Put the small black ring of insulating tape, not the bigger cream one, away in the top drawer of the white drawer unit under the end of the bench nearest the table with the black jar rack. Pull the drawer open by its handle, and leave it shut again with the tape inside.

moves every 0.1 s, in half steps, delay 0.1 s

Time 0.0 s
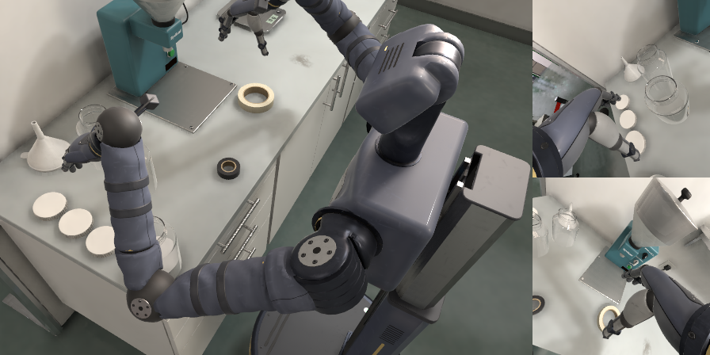C551 R494651476500600500411500546096t515488623i521606624m504606625r487607622l472604602e560656506 L425676392500600500589500454096t515512623i521394624m504394625r487393622l472396602e459688330

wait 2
R500502500e504498500 Le503498497
Re507494501 L500502500e506496493
Re510492502 Le507494491
Re512488504 Le511492489
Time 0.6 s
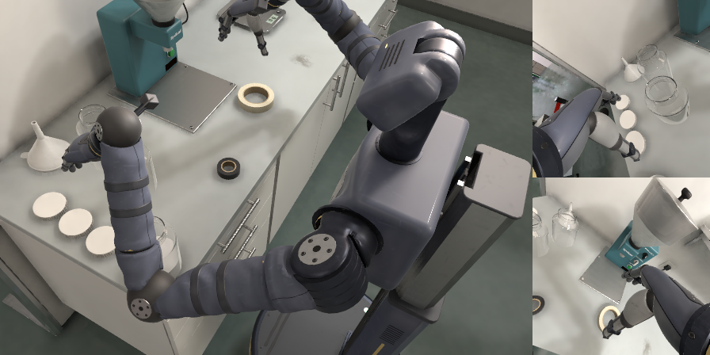C551 R494651476500600500411500546096t515488623i521606624m504606625r487607622l472604602e561655506 L425676392500600500589500454096t515512623i521394624m504394625r487393622l472396602e460687329

Re516486502 Le512488488
Re519484503 Le514486486
Re519484503 Le514486486
Re518482501 Le514484486
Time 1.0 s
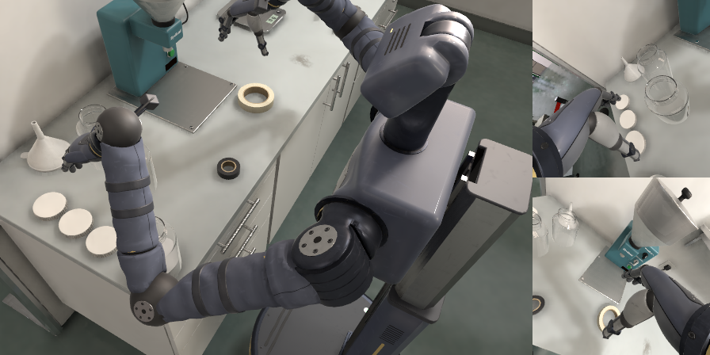C551 R494651476500600500411500546096t515488623i521606624m504606625r487607622l472604602e564651507 L425676392500600500589500454096t515512623i521394624m504394625r487393622l472396602e463684326

Re518482501 Le514484486
Re518482501 Le514484488
Re515482500 Le512484488
R500498500e513484501 L500498500e511486489
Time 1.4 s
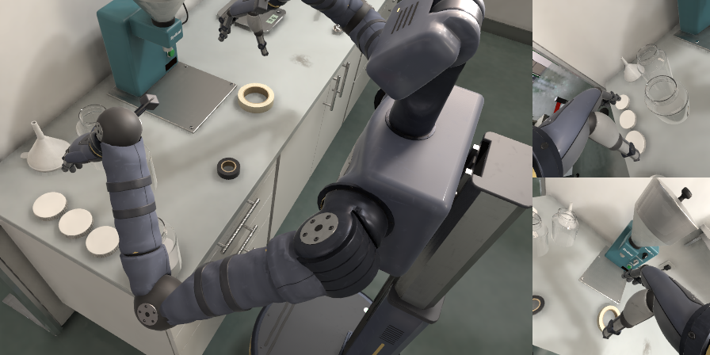C551 R494651476500600500411500546096t515488623i521606624m504606625r487607622l472604602e568647507 L425676392500600500589500454096t515512623i521394624m504394625r487393622l472396602e466680323

Re509488501 Le508490492
hold
Re503496501 Le504496498
hold
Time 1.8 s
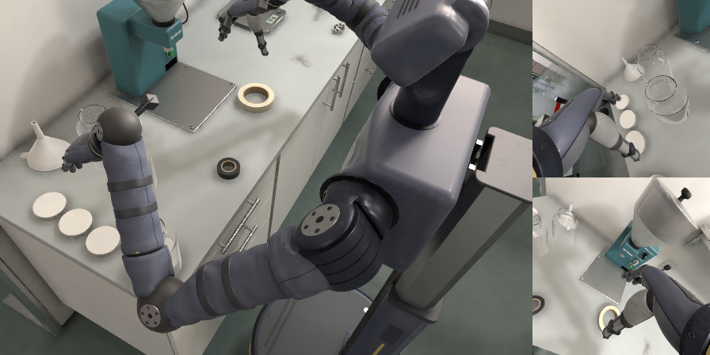C551 R494651476500600500411500546096t515488623i521606624m504606625r487607622l472604602e570645507 L425676392500600500589500454096t515512623i521394624m504394625r487393622l472396602e467678322

hold
hold
hold
R500506494500492500500t500501500i500499500m500498500r500498500l500499501 L526502494500498506500t500499500i500501500m500502500r500502500l500501501
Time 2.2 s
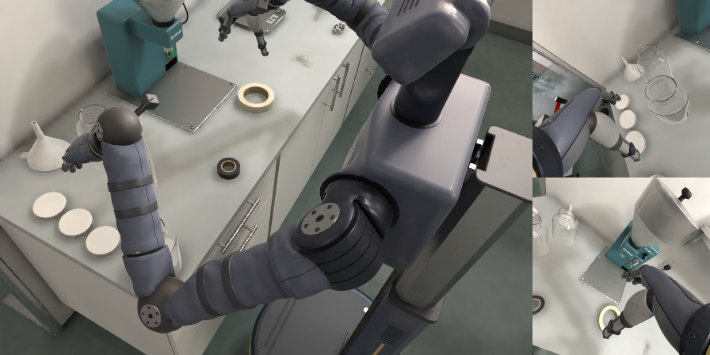C551 R494651476500600500411500546096t515488623i521606624m504606625r487607622l472604602e570645507 L424676392500600500589500454096t515512623i521394624m504394625r487393622l472396602e467678322

R500516485500484500500t500510501i500490501m500490500r500490500l500493504 L553506487499496513500t500490501i500510501m500510500r500510500l500507504
R501526476500476500500t500507502i500495501m500496500r500493500l500495503 L580514489500494520500t500488501i500513501m500512500r500512500l500508504
R498532470500470500500t500518503i500491502m500494500r500493500l500495503 L596522497499494524500t500486501i500513501m500512500r500512500l501508504
R495538467500466500500t500503500i500498500m500499500 L599534509503494529500t500487500i500512500m500512500r500512500l501508503
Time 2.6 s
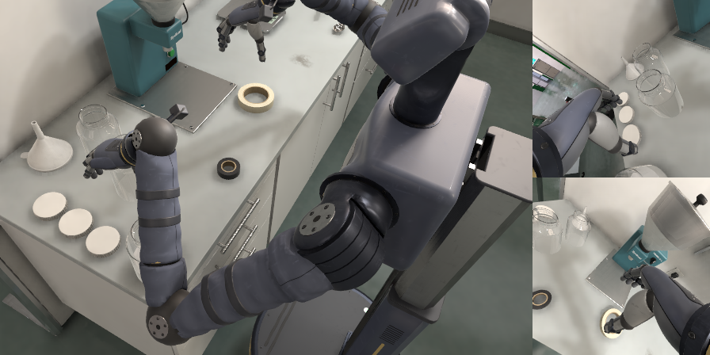C551 R493656472500600500405500530085t515498626i521598626m504600625r488598622l472598606e572648507 L440679390486599500590513458077t515499624i521408626m504406625r487406622l472404606e473685318

R494542466500464500500t500512501i500493501m500496500 L596546518507492532500t500488500i500511500m500512500r500512500l500508503
R494546464500462500500t500494498i500501499 L594556524511494532500t500488500i500510500m500512500r500512500l500510502
R495548461498462501500t500504500i500498500m500496500 L592560524513496531500t500489500i500511500m500512500r500512500l500514501
R498546460498462501500t501516500i500492501m500494500 L590560519517498530500t500497500i500502500m500501500r500505500l500508500e558540478
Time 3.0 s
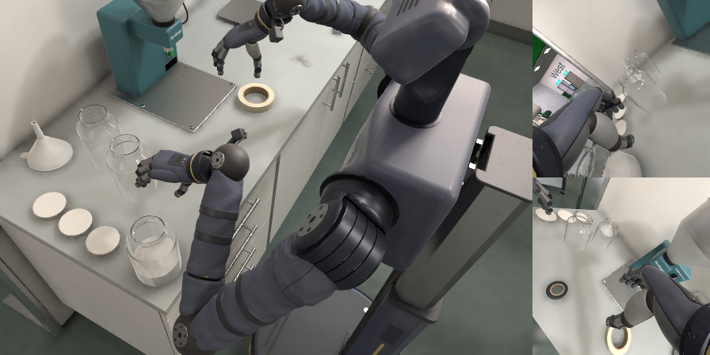C551 R492666464501600500400501502077t515502625i521594626m504595625r488596622l472597606e574653506 L459690395462592506585537464047t515484625i521422626m504422625r488422622l473418610e485695315

R498544460500462500500t500496499i500501499m500501500 L590558513518500527500t501486498i500508499m500503499r500505500l500506499e559534469
R497544462500462500500i500504499m500502500 L590560504519504525500t500498500i500503500m500503500e564528461
R497544462498462501500 L593562494521506524500t500498500i500503500m500502500r500502500l500502500e566522451
R498544464498462501500 L592564486520506522500t501488497i500508498m500506499e559512445
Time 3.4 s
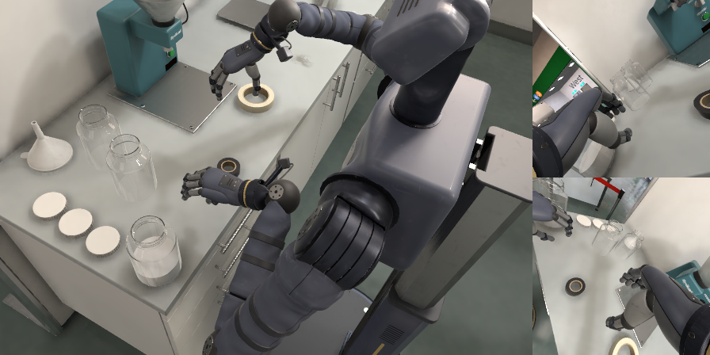C551 R491676455500600500404500473080t515500624i521595625m504595625r488596622l472597606e575659505 L479703397445581520575558469037t515478624i521427626m504425625r488426622l473424609e499702306

R495544463500462500500 L590564482521510519500t500502500i500499500m500502500e551502446
R494546464500462500500 L586566477522514517500e541496446
R495548461500462500500 L580572473524516516500e530492453
R493546462500462500500 L565578473525520513500i500499500e514486460
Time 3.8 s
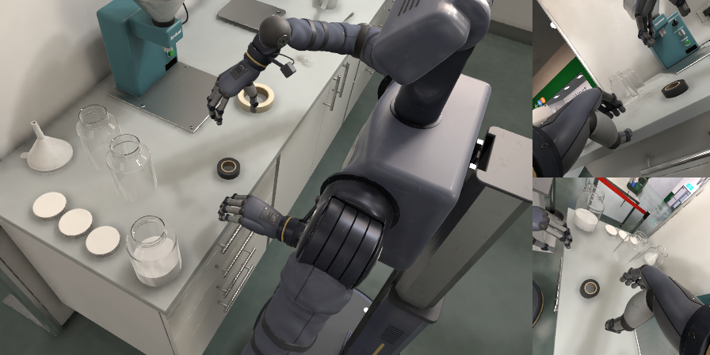C551 R490686447500600500416501446081t515499624i521595625m504595625r488596622l472597606e572664502 L498717393437568538563573474037t515479624i521427625m504427625r488426622l472424609e508701295

R494546464498462501500 L545582479524524510500e498484470
R494546464498462501500 L515590494522528506500e483488490
R494544464500462500500 L486592512519528503500e472494510
R493542468500466500500 L467580525513524501500e468498522
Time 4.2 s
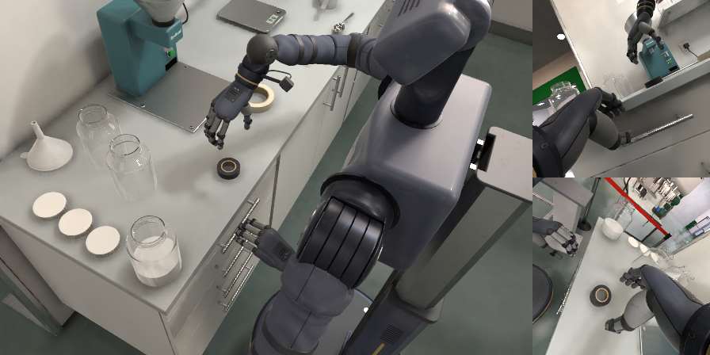C551 R489696439500600500435500424081t515499624i521595625m504595625r488596622l472597606e568669499 L503736392443556560553581475038t515480624i521427625m504427625r488426622l472424609e506699292

R493538473500470500500 L460562528510520498500
R497530477500476500500 L468542522506514498500
R499524483501482502500 L479524517504508498500
R501516487498488501500 L491510510
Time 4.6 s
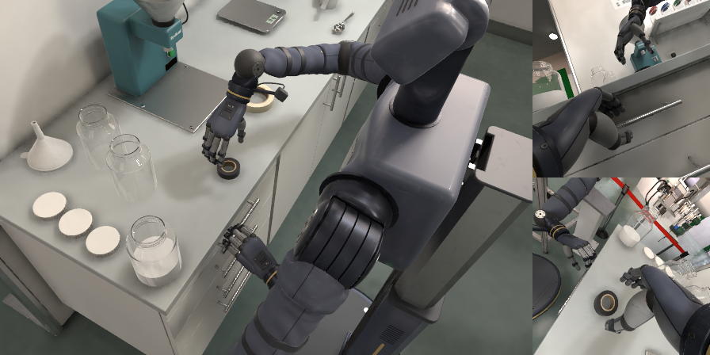C551 R488703434500600500450500413081t515499624i521595625m504595625r488596622l472597606e564672495 L496746398451553569551582474038t515480624i521427625m504427625r488426622l472424609e501699297

R501510491500492500500
R498504496500496500500
R497500499500498500500
hold
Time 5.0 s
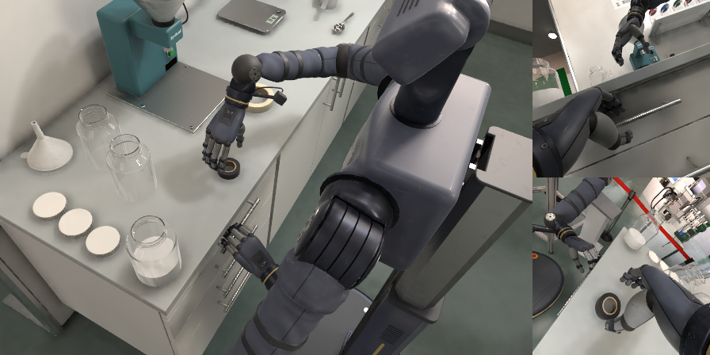C551 R488705433500600500454500411081t515499624i521595625m504595625r488596622l472597606e563673495 L496746398451553569551582474038t515480624i521427625m504427625r488426622l472424609e501699298

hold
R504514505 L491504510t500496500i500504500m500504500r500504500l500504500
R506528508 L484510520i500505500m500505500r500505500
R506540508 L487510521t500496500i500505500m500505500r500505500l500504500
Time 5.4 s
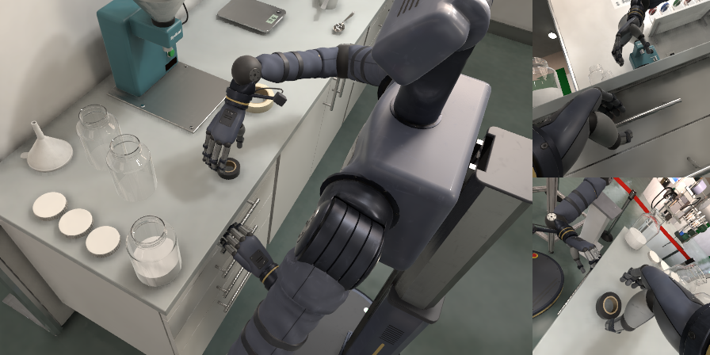C551 R488708433500600500454500411081t515499624i521595625m504595625r488596622l472597606e564673495 L494747400451553569551582474032t515477624i521430625m504430625r488429622l472427609e501700299

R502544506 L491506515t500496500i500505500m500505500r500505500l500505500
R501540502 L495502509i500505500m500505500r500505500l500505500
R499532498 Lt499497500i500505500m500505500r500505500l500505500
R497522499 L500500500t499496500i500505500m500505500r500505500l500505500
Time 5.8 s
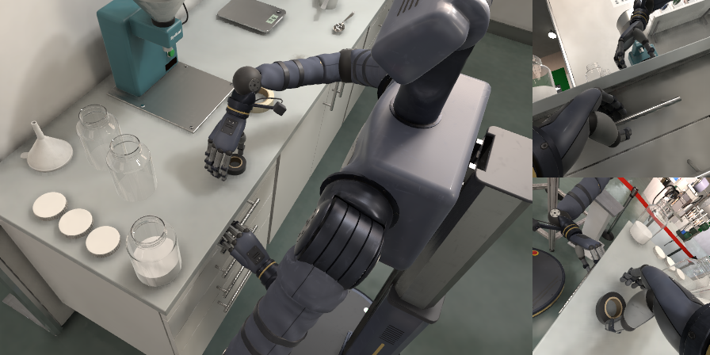C551 R488715434500600500454500411083t515497624i521595625m504595625r488596622l472597606e566676493 L493748402451553569551582474022t515473624i521436625m504437625r488436622l472433609e501701301

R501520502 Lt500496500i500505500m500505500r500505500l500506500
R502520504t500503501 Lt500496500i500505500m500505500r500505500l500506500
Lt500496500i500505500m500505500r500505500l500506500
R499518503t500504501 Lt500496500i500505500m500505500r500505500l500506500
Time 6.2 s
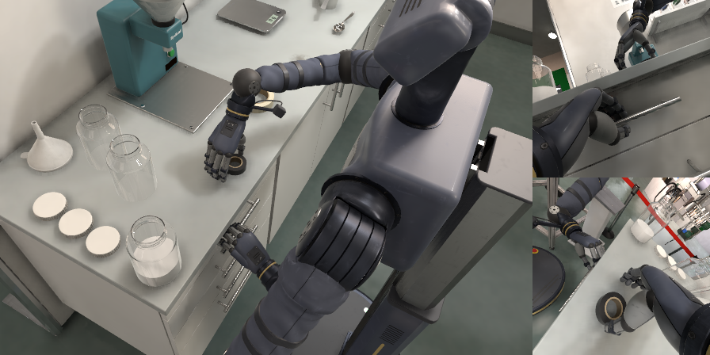C551 R488716434500600502454502411085t515495623i521595625m504595625r488596622l472597606e565676493 L493748402451553569551582474011t515468624i521443626m504443625r488442622l472441609e501701301

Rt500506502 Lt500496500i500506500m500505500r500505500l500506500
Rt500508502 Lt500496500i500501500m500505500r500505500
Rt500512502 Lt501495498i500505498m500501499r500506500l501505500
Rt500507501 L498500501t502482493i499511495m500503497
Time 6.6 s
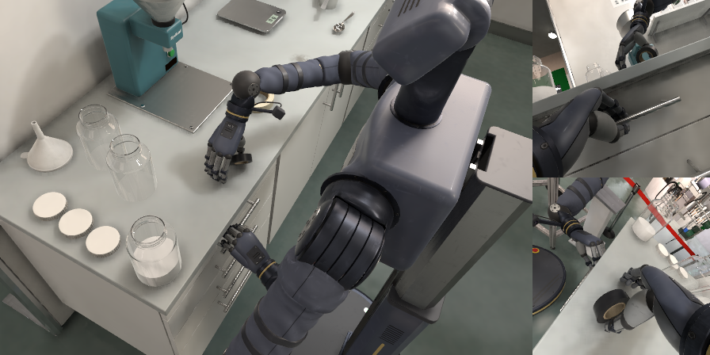C551 R488718434501600501454501411080t515500625i521595625m504595625r488596622l472597606e566677493 L493748402451553569551582474004t515465624i521445626m504449625r487449622l472447610e501701301

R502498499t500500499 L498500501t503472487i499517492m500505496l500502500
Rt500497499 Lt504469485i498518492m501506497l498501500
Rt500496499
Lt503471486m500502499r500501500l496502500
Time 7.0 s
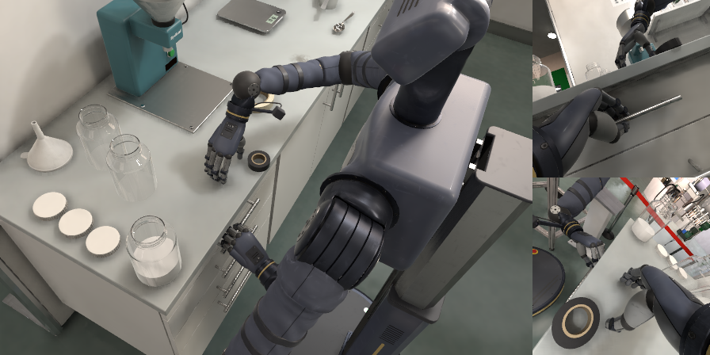C551 R488718434500600500454500411080t515500624i521595625m504595625r488596622l472597606e566677493 L492749402450553569551582474000t517463623i528448625m505453622r488451622l475448610e501701301

Lt502470486i491517492m500501500l495502499
R503490501
R501472502
R510460504
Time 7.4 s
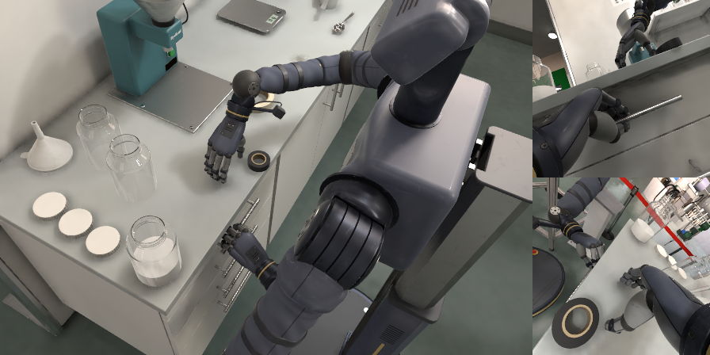C551 R488715434500600500454500411081t515499624i521595625m504595625r488596622l472597606e566676494 L492749402450553569551582474000t517463623i527448625m505453622r488452622l475449609e501701301

R530458509 Li493518491
R548468517
R561482522
R566498523
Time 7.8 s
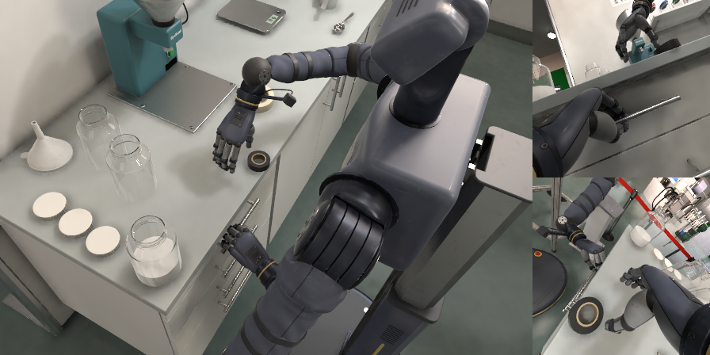C551 R498708438500600500454500411081t515499624i521595625m504595625r488596622l472597606e574672498 L493749403451553569551582474000t514462623i520447625m505452623r488452622l473448609e501701302

R564512519 Lt506471486i500518491l498502500
R549526514
R525538509
R508538503
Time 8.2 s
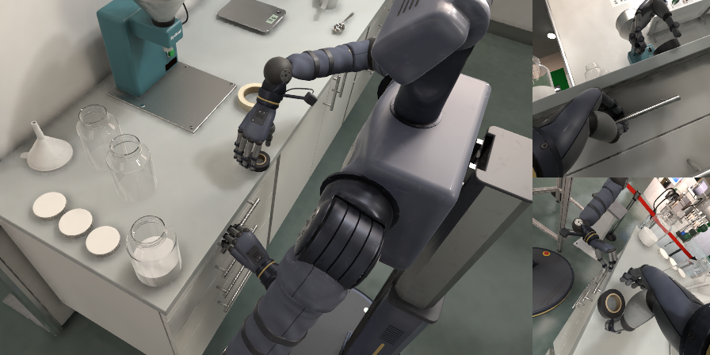C551 R508714441500600500454500411081t515499624i521595625m504595625r488596622l472597606e586670500 L493749403451553569551582473000t514462623i519447625m505452623r488452622l473449610e501701302

R500530500 Li500517492m500502498l497501500
R500518500
hold
Lt505471486m500501499l494501500
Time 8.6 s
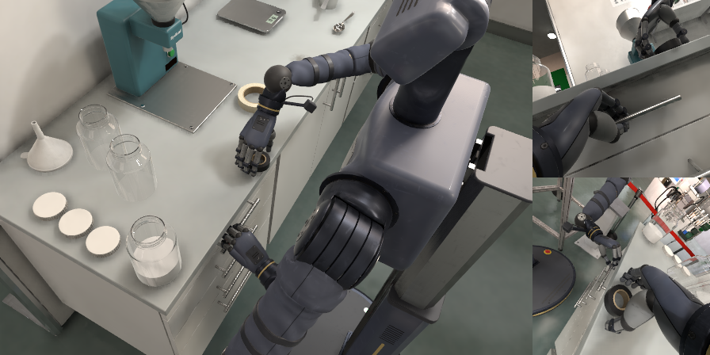C551 R508718442500600500454500411081t515499624i521595625m504595625r488596622l472597606e587671500 L492749402450553569551582474000t516463623i525448625m505453622r488452622l475449610e501701301

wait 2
R502500499t500510500i500492500m500492500r500492500l501495502 L506496498
R502502499t500513500i500488500m500488500r500488500l501492503
Rt500513500i500488500m500488500r500489500l501492502 L507496497
Rt500503500i500499500m500499500l500492501 L509496496
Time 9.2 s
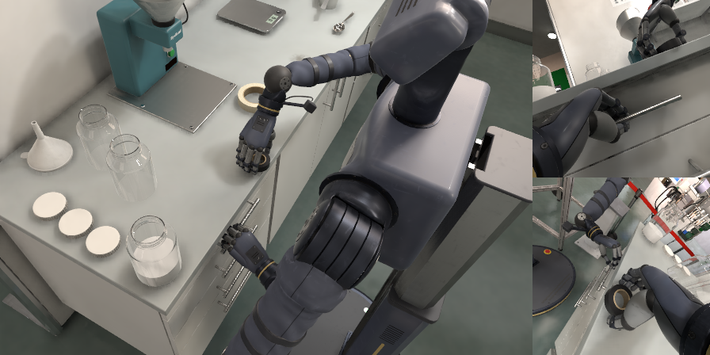C551 R508718442500600500454500411058t515510624i521584625m504584625r488585622l473589609e587671500 L493749402450553569551582474000t516463623i525448625m505452622r488452622l475449610e501701301

Rt501514499i500494500m500497500r500494500l500492500 Li495518491m500501500l493501500
Rt501526496i500487499m500493499 L509496496
Rt502533492i499481497m500489498 L509496496
L508496494t507472486i501517492m500503498l495502499
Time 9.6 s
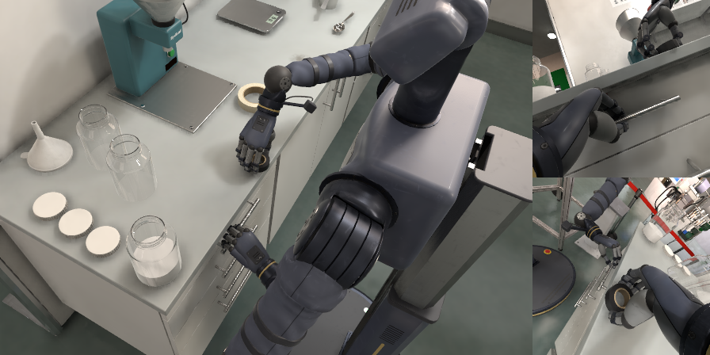C551 R508718442500600500454500411053t515516624i521583625m504584625r488579622l473581609e587671500 L493749403451553569551582474000t514462623i518447625m505451623r488452622l472448610e501701302

Rt502532492i499479497m501486498r500497500l500497500 L511496491
Rt502530493i500480497 L515498489
Rt501527494i500482498m501487498 L529498481
Rt501523495i499485498m500490498r500497499 L546498475
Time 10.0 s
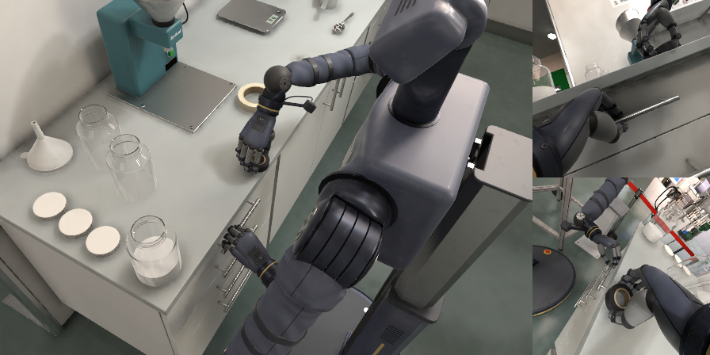C551 R508718442500600500454500411052t516516624i522582625m504584626r488578622l473578609e587671500 L494749402450552569550582474000t514461623i516446625m504451623r488452622l472447610e502701301

Rt500519497i499488499m500492499 L563498465t505472486l501503499
Rt500516497i499489499r500498500 L574498459
Rt500515498r500499500 L576498458e527504482
R502498499t500514498i499490499 L572498459
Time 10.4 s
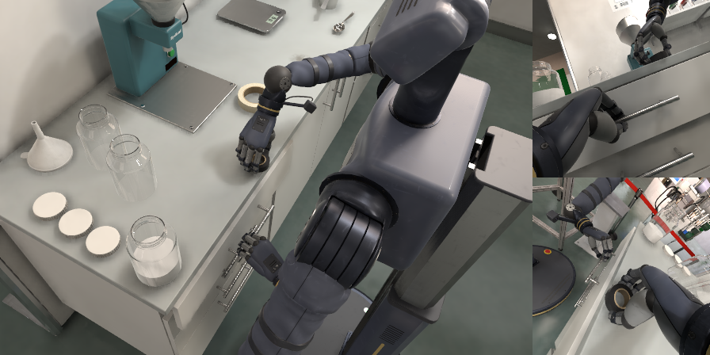C551 R508718441500600500454500411053t515514624i521582625m504584626r487577622l473578609e587671500 L508749395451553569551582474000t514461622i517447625m504451623r488452622l473449609e507702298

R500488500t500517498i499489499 L571498462
R498474496t500520497 L571500462l498502500
R496458491i500488499m501492499 L575500460
R492448480 L576500460
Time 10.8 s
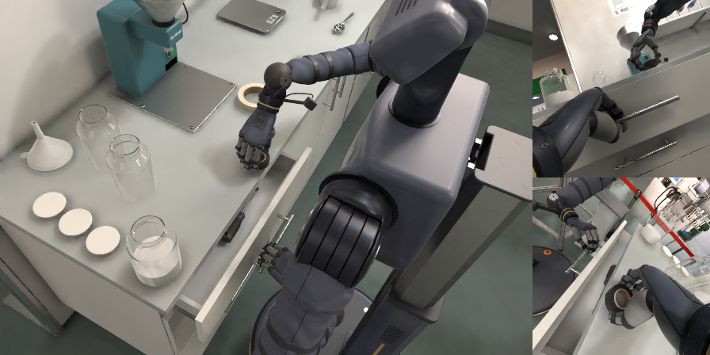C551 R507713441500600500454500411053t515514624i521582625m504583626r487577622l473578609e586670500 L521749388450552569551582474000t513461622i517447625m504451623r488452622l472448610e515703295

R478452457 L567500463
R465466432 L552498470
R455484417 L538498476
R449496413 L525498483
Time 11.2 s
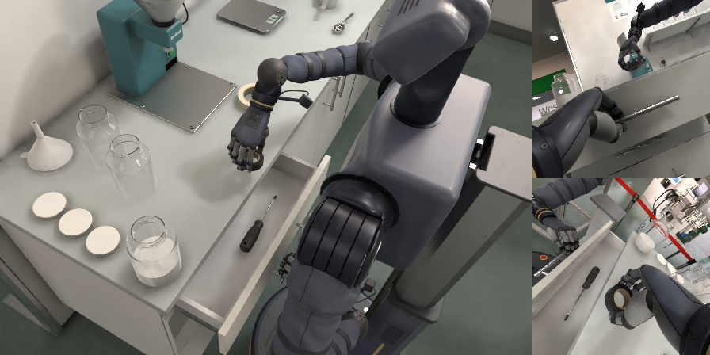C551 R500706428500600500454500411053t515514624i522581625m504583626r487577622l473578609e571674496 L533749383451553569551582474000t513461622i517447625m504451623r488452622l473449610e521704293

R455498417 L514496488t506472486l498501499
R466498428
R476498447
R486498467t501519497i499490499
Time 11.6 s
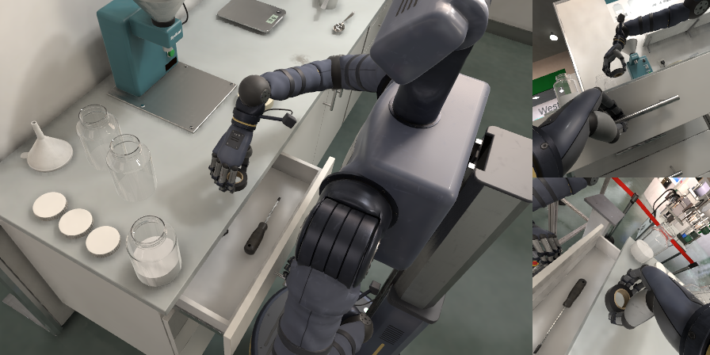C551 R492706413501600500454500411053t515514624i522581625m504583626r487577622l473578609e556679488 L534749382451553569551582474000t514461622i517447625m504451623r488452622l473449609e522704293

R495498483 Lt507472486l496501500
hold
hold
hold
hold
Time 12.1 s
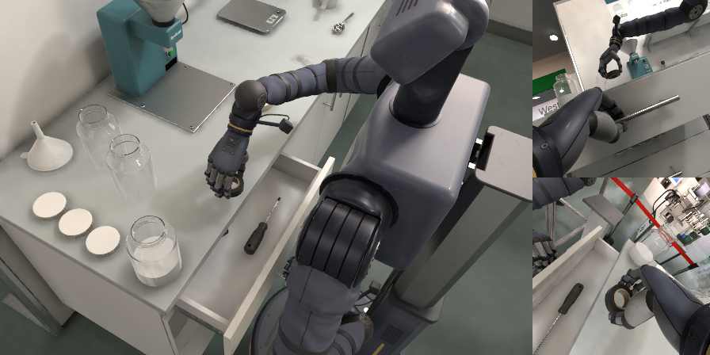C551 R491706411500600500454500411053t515514624i521581625m504583626r487577622l473578609e554679486 L534749382451553569551582474000t514461622i517447625m504451623r488452622l473448609e522704293

hold
R503498497
hold
Ll495500500
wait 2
R504500479
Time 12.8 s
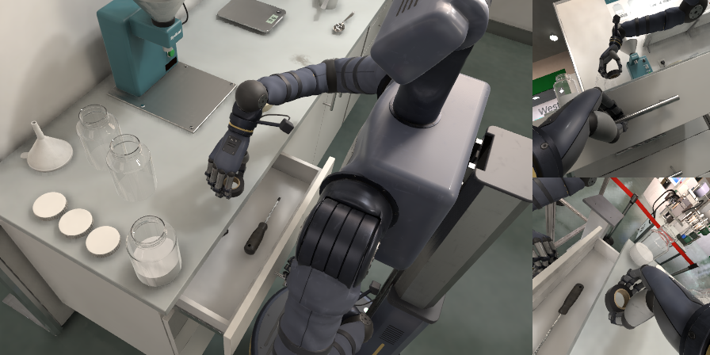C551 R492706411500600500454500411053t515514624i521581625m504583626r487577622l473578609e554679486 L534749382451553569551582474000t514461622i517447625m504451623r488452622l473448610e522704293

R506500456
R508500436t502520497i499489499r501499500
R510502420
R515506407
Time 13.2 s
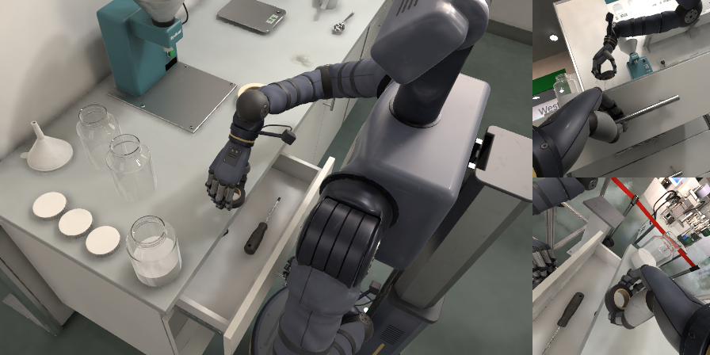C551 R493706398500600500454500411053t516514625i521581625m504583626r488576622l473578609e548683479 L534749382451553569551582474000t514461622i517447625m504451623r488452622l473448610e522704293

R518512402
R517524406 Ll494501500
R513540417
R510564435
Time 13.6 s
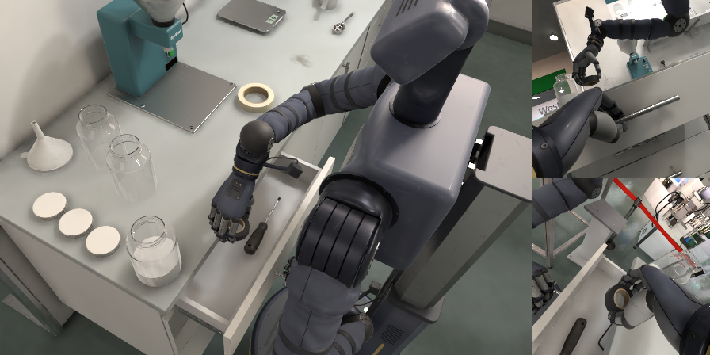C551 R496712378500600500454500411053t516514625i521581625m504583626r488576622l473578609e542689466 L534749382451553569551582474000t514461622i517447625m504451623r488452622l472448610e522704293

R510584457
R507594480
R503594497
R503590503
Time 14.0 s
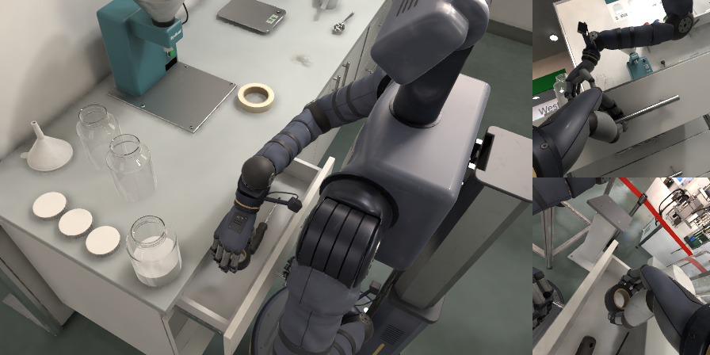C551 R497731373501600500454500411053t516514625i521581625m504583626r488576622l473578609e548695461 L534749382451553569551582474000t514461622i517447625m504451623r488452622l472448610e522704293

R505582502 Lt507472486l493500500
R503570497
R501560493
R501548493
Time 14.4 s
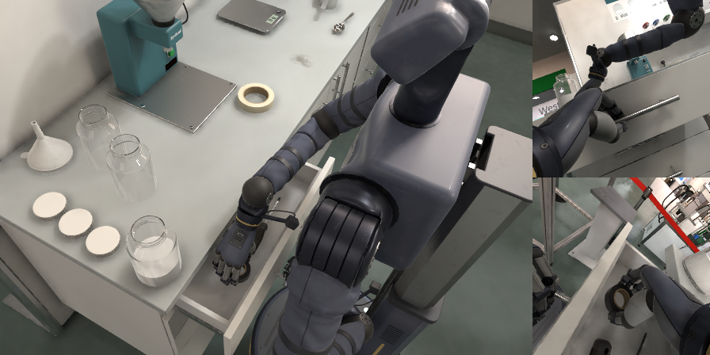C551 R498747372500600500454500411053t516514625i521581625m504583626r488576622l473578609e553699459 L534749382451553569551582474000t514461622i517447625m504451623r488452622l472448610e522704293

R502534495
R501522497
R501514497t500519497
hold
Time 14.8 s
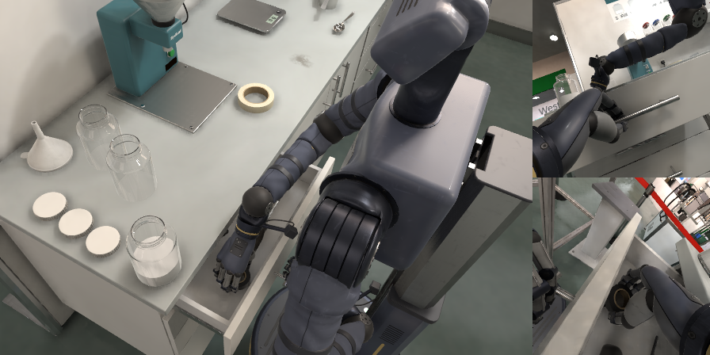C551 R498753372500600500454500411053t516514625i521581625m504583626r488576622l473578609e554700458 L534749382451553569551582474000t514461622i517447625m504451623r488452622l472448610e522704293

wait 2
Rt500510499i499495500m500496500
R500498500t501500500i500499500m500499500r500499500
Rt500498500i500501500m500501500r500502500l500502500
R499496498t500498500i500503500m500503500r500503500l500503500
R499484498t500497500i500504500m500504500r500505500l500505500 Lt508472486m500503499l492501500
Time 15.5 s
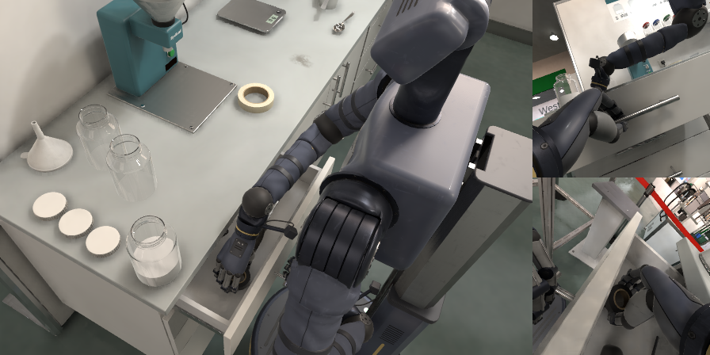C551 R498753372500600500454500411057t516511625i521583626m504584626r488577622l473579609e554700458 L534749382451553569551582474000t514461622i517447625m504451623r488452622l472447610e522704293

R499466498t499492500i500507500m500508500r500512500l500510500
R499446498t499489500i500508500m500509500r500514500l500514498e483486511
R501428497i500506500m500505500r500511500
R501414497
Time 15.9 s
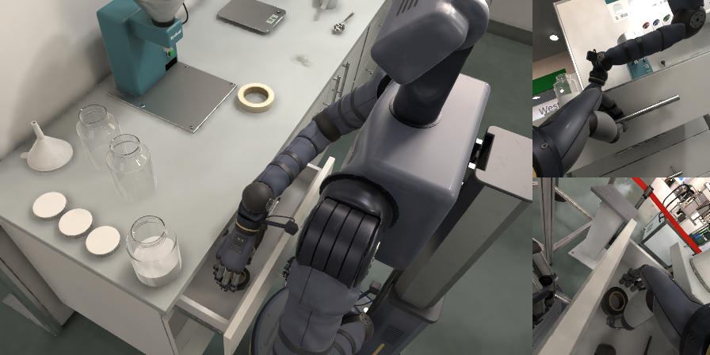C551 R498744372500600500454500411075t515502625i521591626m504593626r488591622l472593608e551698460 L534749382451553569551582474000t514461622i517447625m504451623r488452622l472447610e522704293

R501406497t500499500
R504406498
R506410504
R507418523
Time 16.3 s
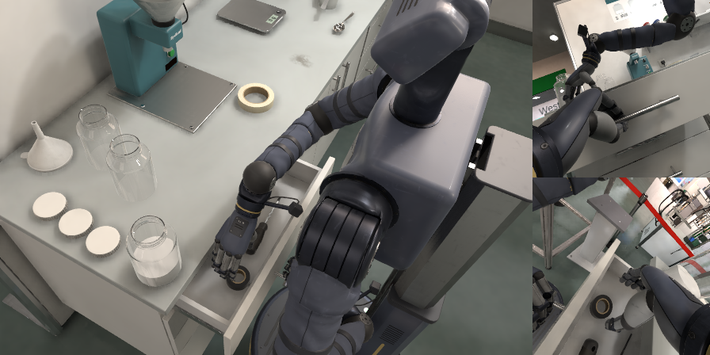C551 R498724372500600500454500411078t515500625i521593626m504594626r488594622l473595607e545693462 L534749382451553569551582474000t514461622i517447625m504451623r488452622l472447610e522704293

R509428542
R510444550
R510462546
R506482526 Ll491501500
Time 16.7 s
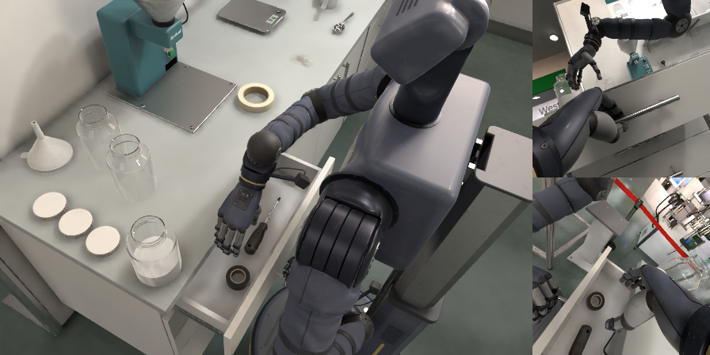C551 R500710381500600500454500411078t515500625i521593626m504594626r488594622l473595607e545688470 L534749382451553569551582474000t514461622i517447625m504451623r488452622l472447610e522704293

R503494507
hold
hold
L497498497
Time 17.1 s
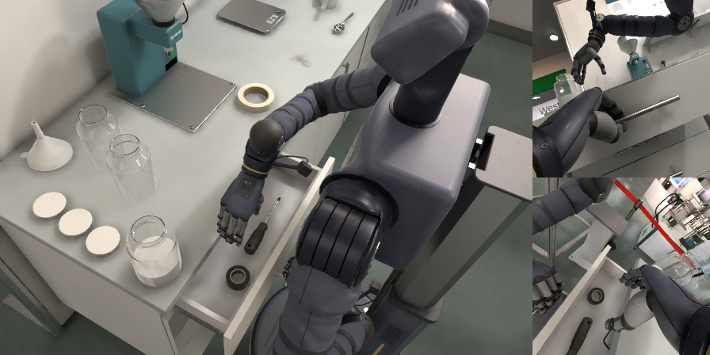C551 R501708383500600500454500411078t515500625i521593626m504594626r488594622l473595607e545688471 L534749382451553569551582474000t514461622i517447625m504451623r488452622l472447610e522704293

L488498503
L474496511
L456496520t507471486i503515494m500503498e469498509
L439496530
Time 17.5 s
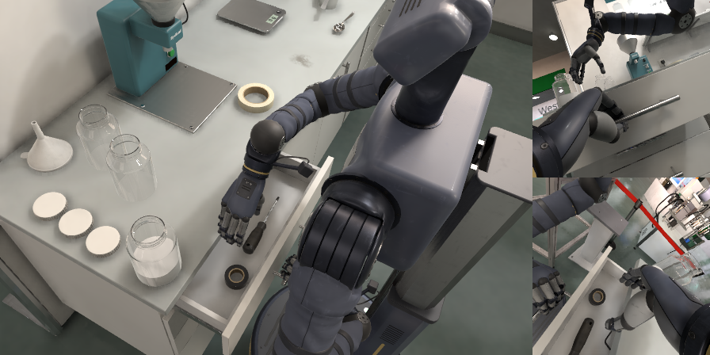C551 R501708383500600500454500411078t515500625i521593626m504594626r488594622l473595607e545688471 L530749383451553569551582474000t515461623i519448625m504453623r488452622l473447610e519704294

L428496536i501515493l490501500
R498500501 L424496540i498516493
L420498542i497516492
L421498544
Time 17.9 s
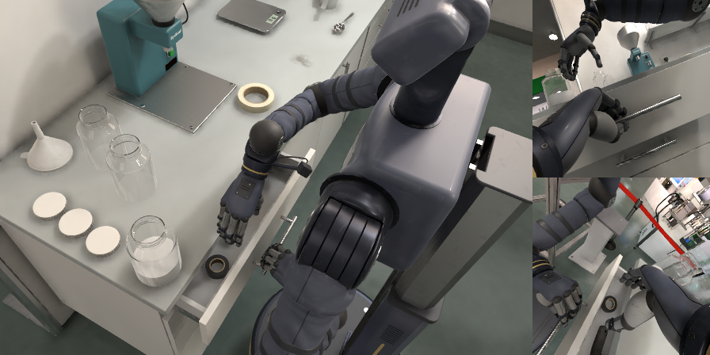C551 R501708383500600500454500411078t515500625i521593626m504594626r488594622l473595607e545688471 L515749391450553569551582474000t517461623i525448625m504454621r488452622l475447610e511703296

L423498543t505471485l489501500
L428498541
L435498536t506471486l491502499
L446498531e468494518
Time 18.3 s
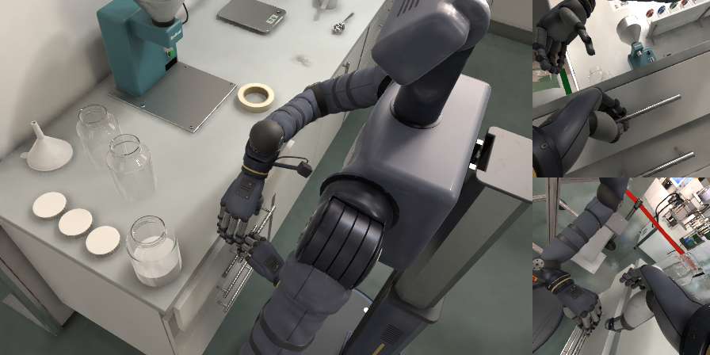C551 R501708383500600500454500411078t515500625i521593626m504594626r488594622l473595607e545688471 L501749399450553569551582474000t516461622i523448625m504454621r488452622l474447610e505702299

L456498525
L468498518
L478496514
L488496507
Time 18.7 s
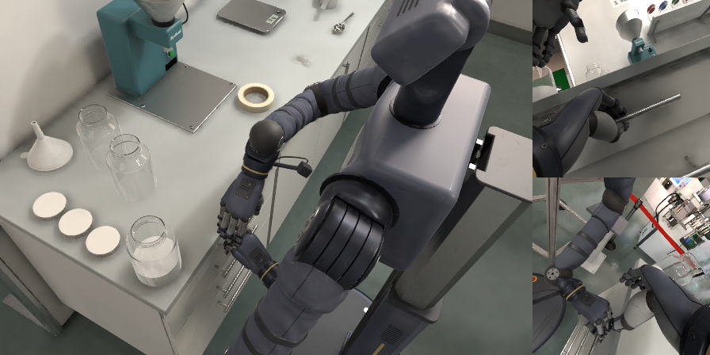C551 R500709383500600500454500411078t515500625i521593626m504594626r488594622l473595607e545688471 L493749403450553569551582474000t516460623i523447625m504454622r488452622l474447610e501701302

L497496503i497518491l492502500
hold
Lt508472485i498517492l493502500
Lt508472486i501515494
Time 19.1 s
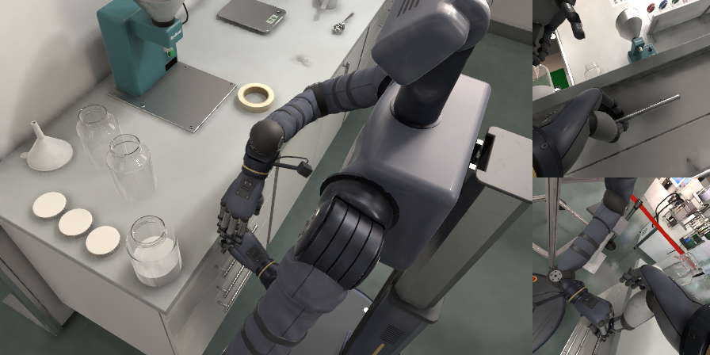C551 R501708383500600500454500411078t515500625i521593626m504594626r488594622l473595607e545688471 L493749403450553569551582473000t515460622i519448624m504454622r488452622l473447610e501701302

hold
Lt506478491i499512495l497501500
L502496499t502492497i500504498m500501500l498500500
Lt500501500i500499500m500499500r500499500l500499500
Lt500501500i500498500m500497500r500497500l500498500
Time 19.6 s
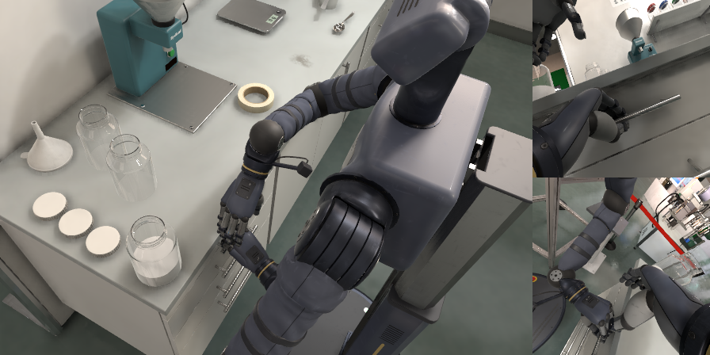C551 R501708383500600500454500411078t515500625i521593626m504594626r488594622l473595607e545688471 L493749403451553569551582474000t516463623i521447625m504454622r488452622l474447610e501701302

L504498498t500502500i500497500m500496500r500496500l499496500
Lt501502499i500496499m500495500r500495500l498494500
L504500498t500512500i500487500m499484502r500485500l498483500
L506496493t500520500i500483500m500478502r500481500l497480500
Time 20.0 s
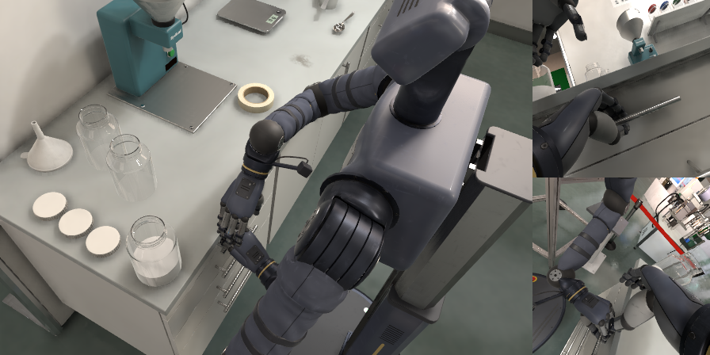C551 R501708383500600500454500411078t515500625i521593626m504594626r488594622l473595607e545688471 L493748403451552569551582474011t516469623i521441625m504445622r487444622l473438610e501701302

L509494485t500516501i500485501m500485502l499485499
L518490475t500505501m500490502r500490500l501493499
L525484466m500495501r500494500
L530480457
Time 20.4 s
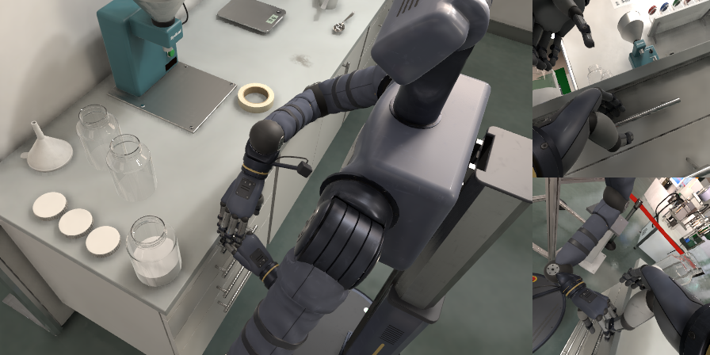C551 R501708383500600500454500411078t515500625i521593626m504594626r488594622l473595607e545688471 L497746398451553569551582474041t515482624i521426625m504427625r487427622l473423609e502700297

L533480454
L530482462
L521488472
L511494485
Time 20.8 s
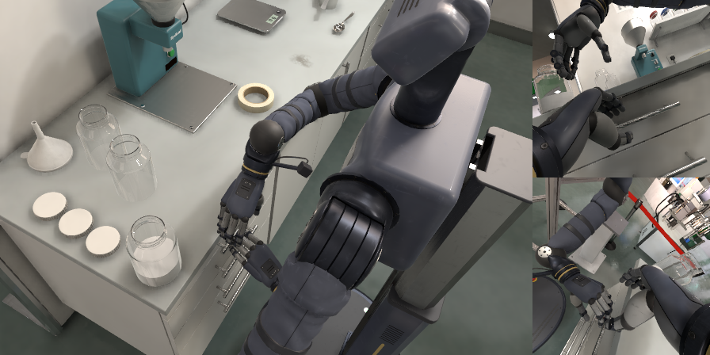C551 R501708383500600500454500411078t515500625i521593626m504594626r488594622l473595607e545688471 L503742389451553569551582474040t515481624i521426625m504426625r487425622l473423609e503697290

hold
hold
hold
hold
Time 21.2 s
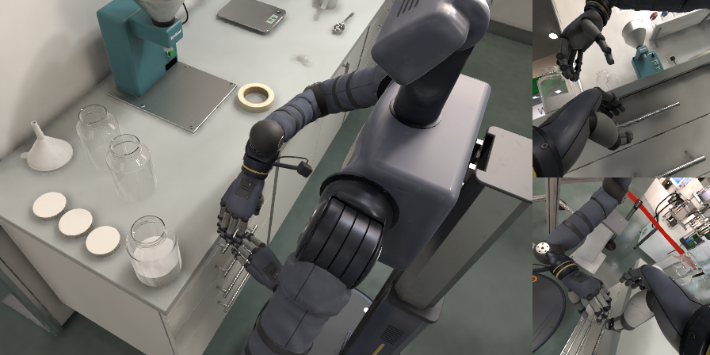C551 R501708383500600500454500411078t515500625i521593626m504594626r488594622l473595607e545688471 L503742389451553569551582474040t515481624i521426625m504426625r487425622l473423609e503697290

hold
hold
hold
hold
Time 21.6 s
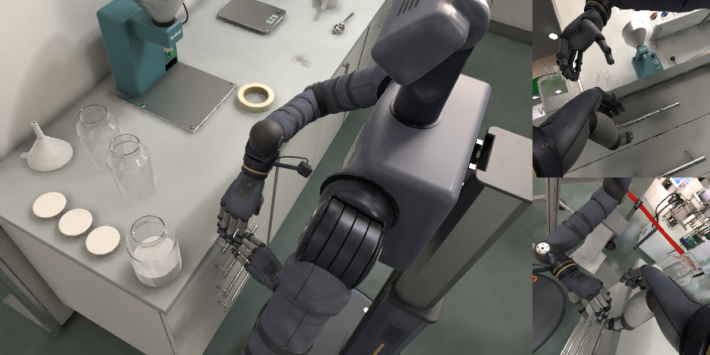C551 R501708383500600500454500411078t515500625i521593626m504594626r488594622l473595607e545688471 L503742389451553569551582474040t515481624i521426625m504426625r487425622l473423609e503697290

hold
hold
hold
hold
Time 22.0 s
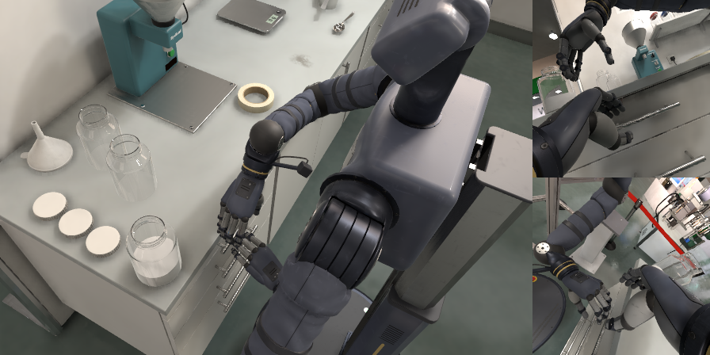C551 R501708383500600500454500411078t515500625i521593626m504594626r488594622l473595607e545688471 L503742389451553569551582474040t515481624i521426625m504426625r487425622l473423609e503697290

done
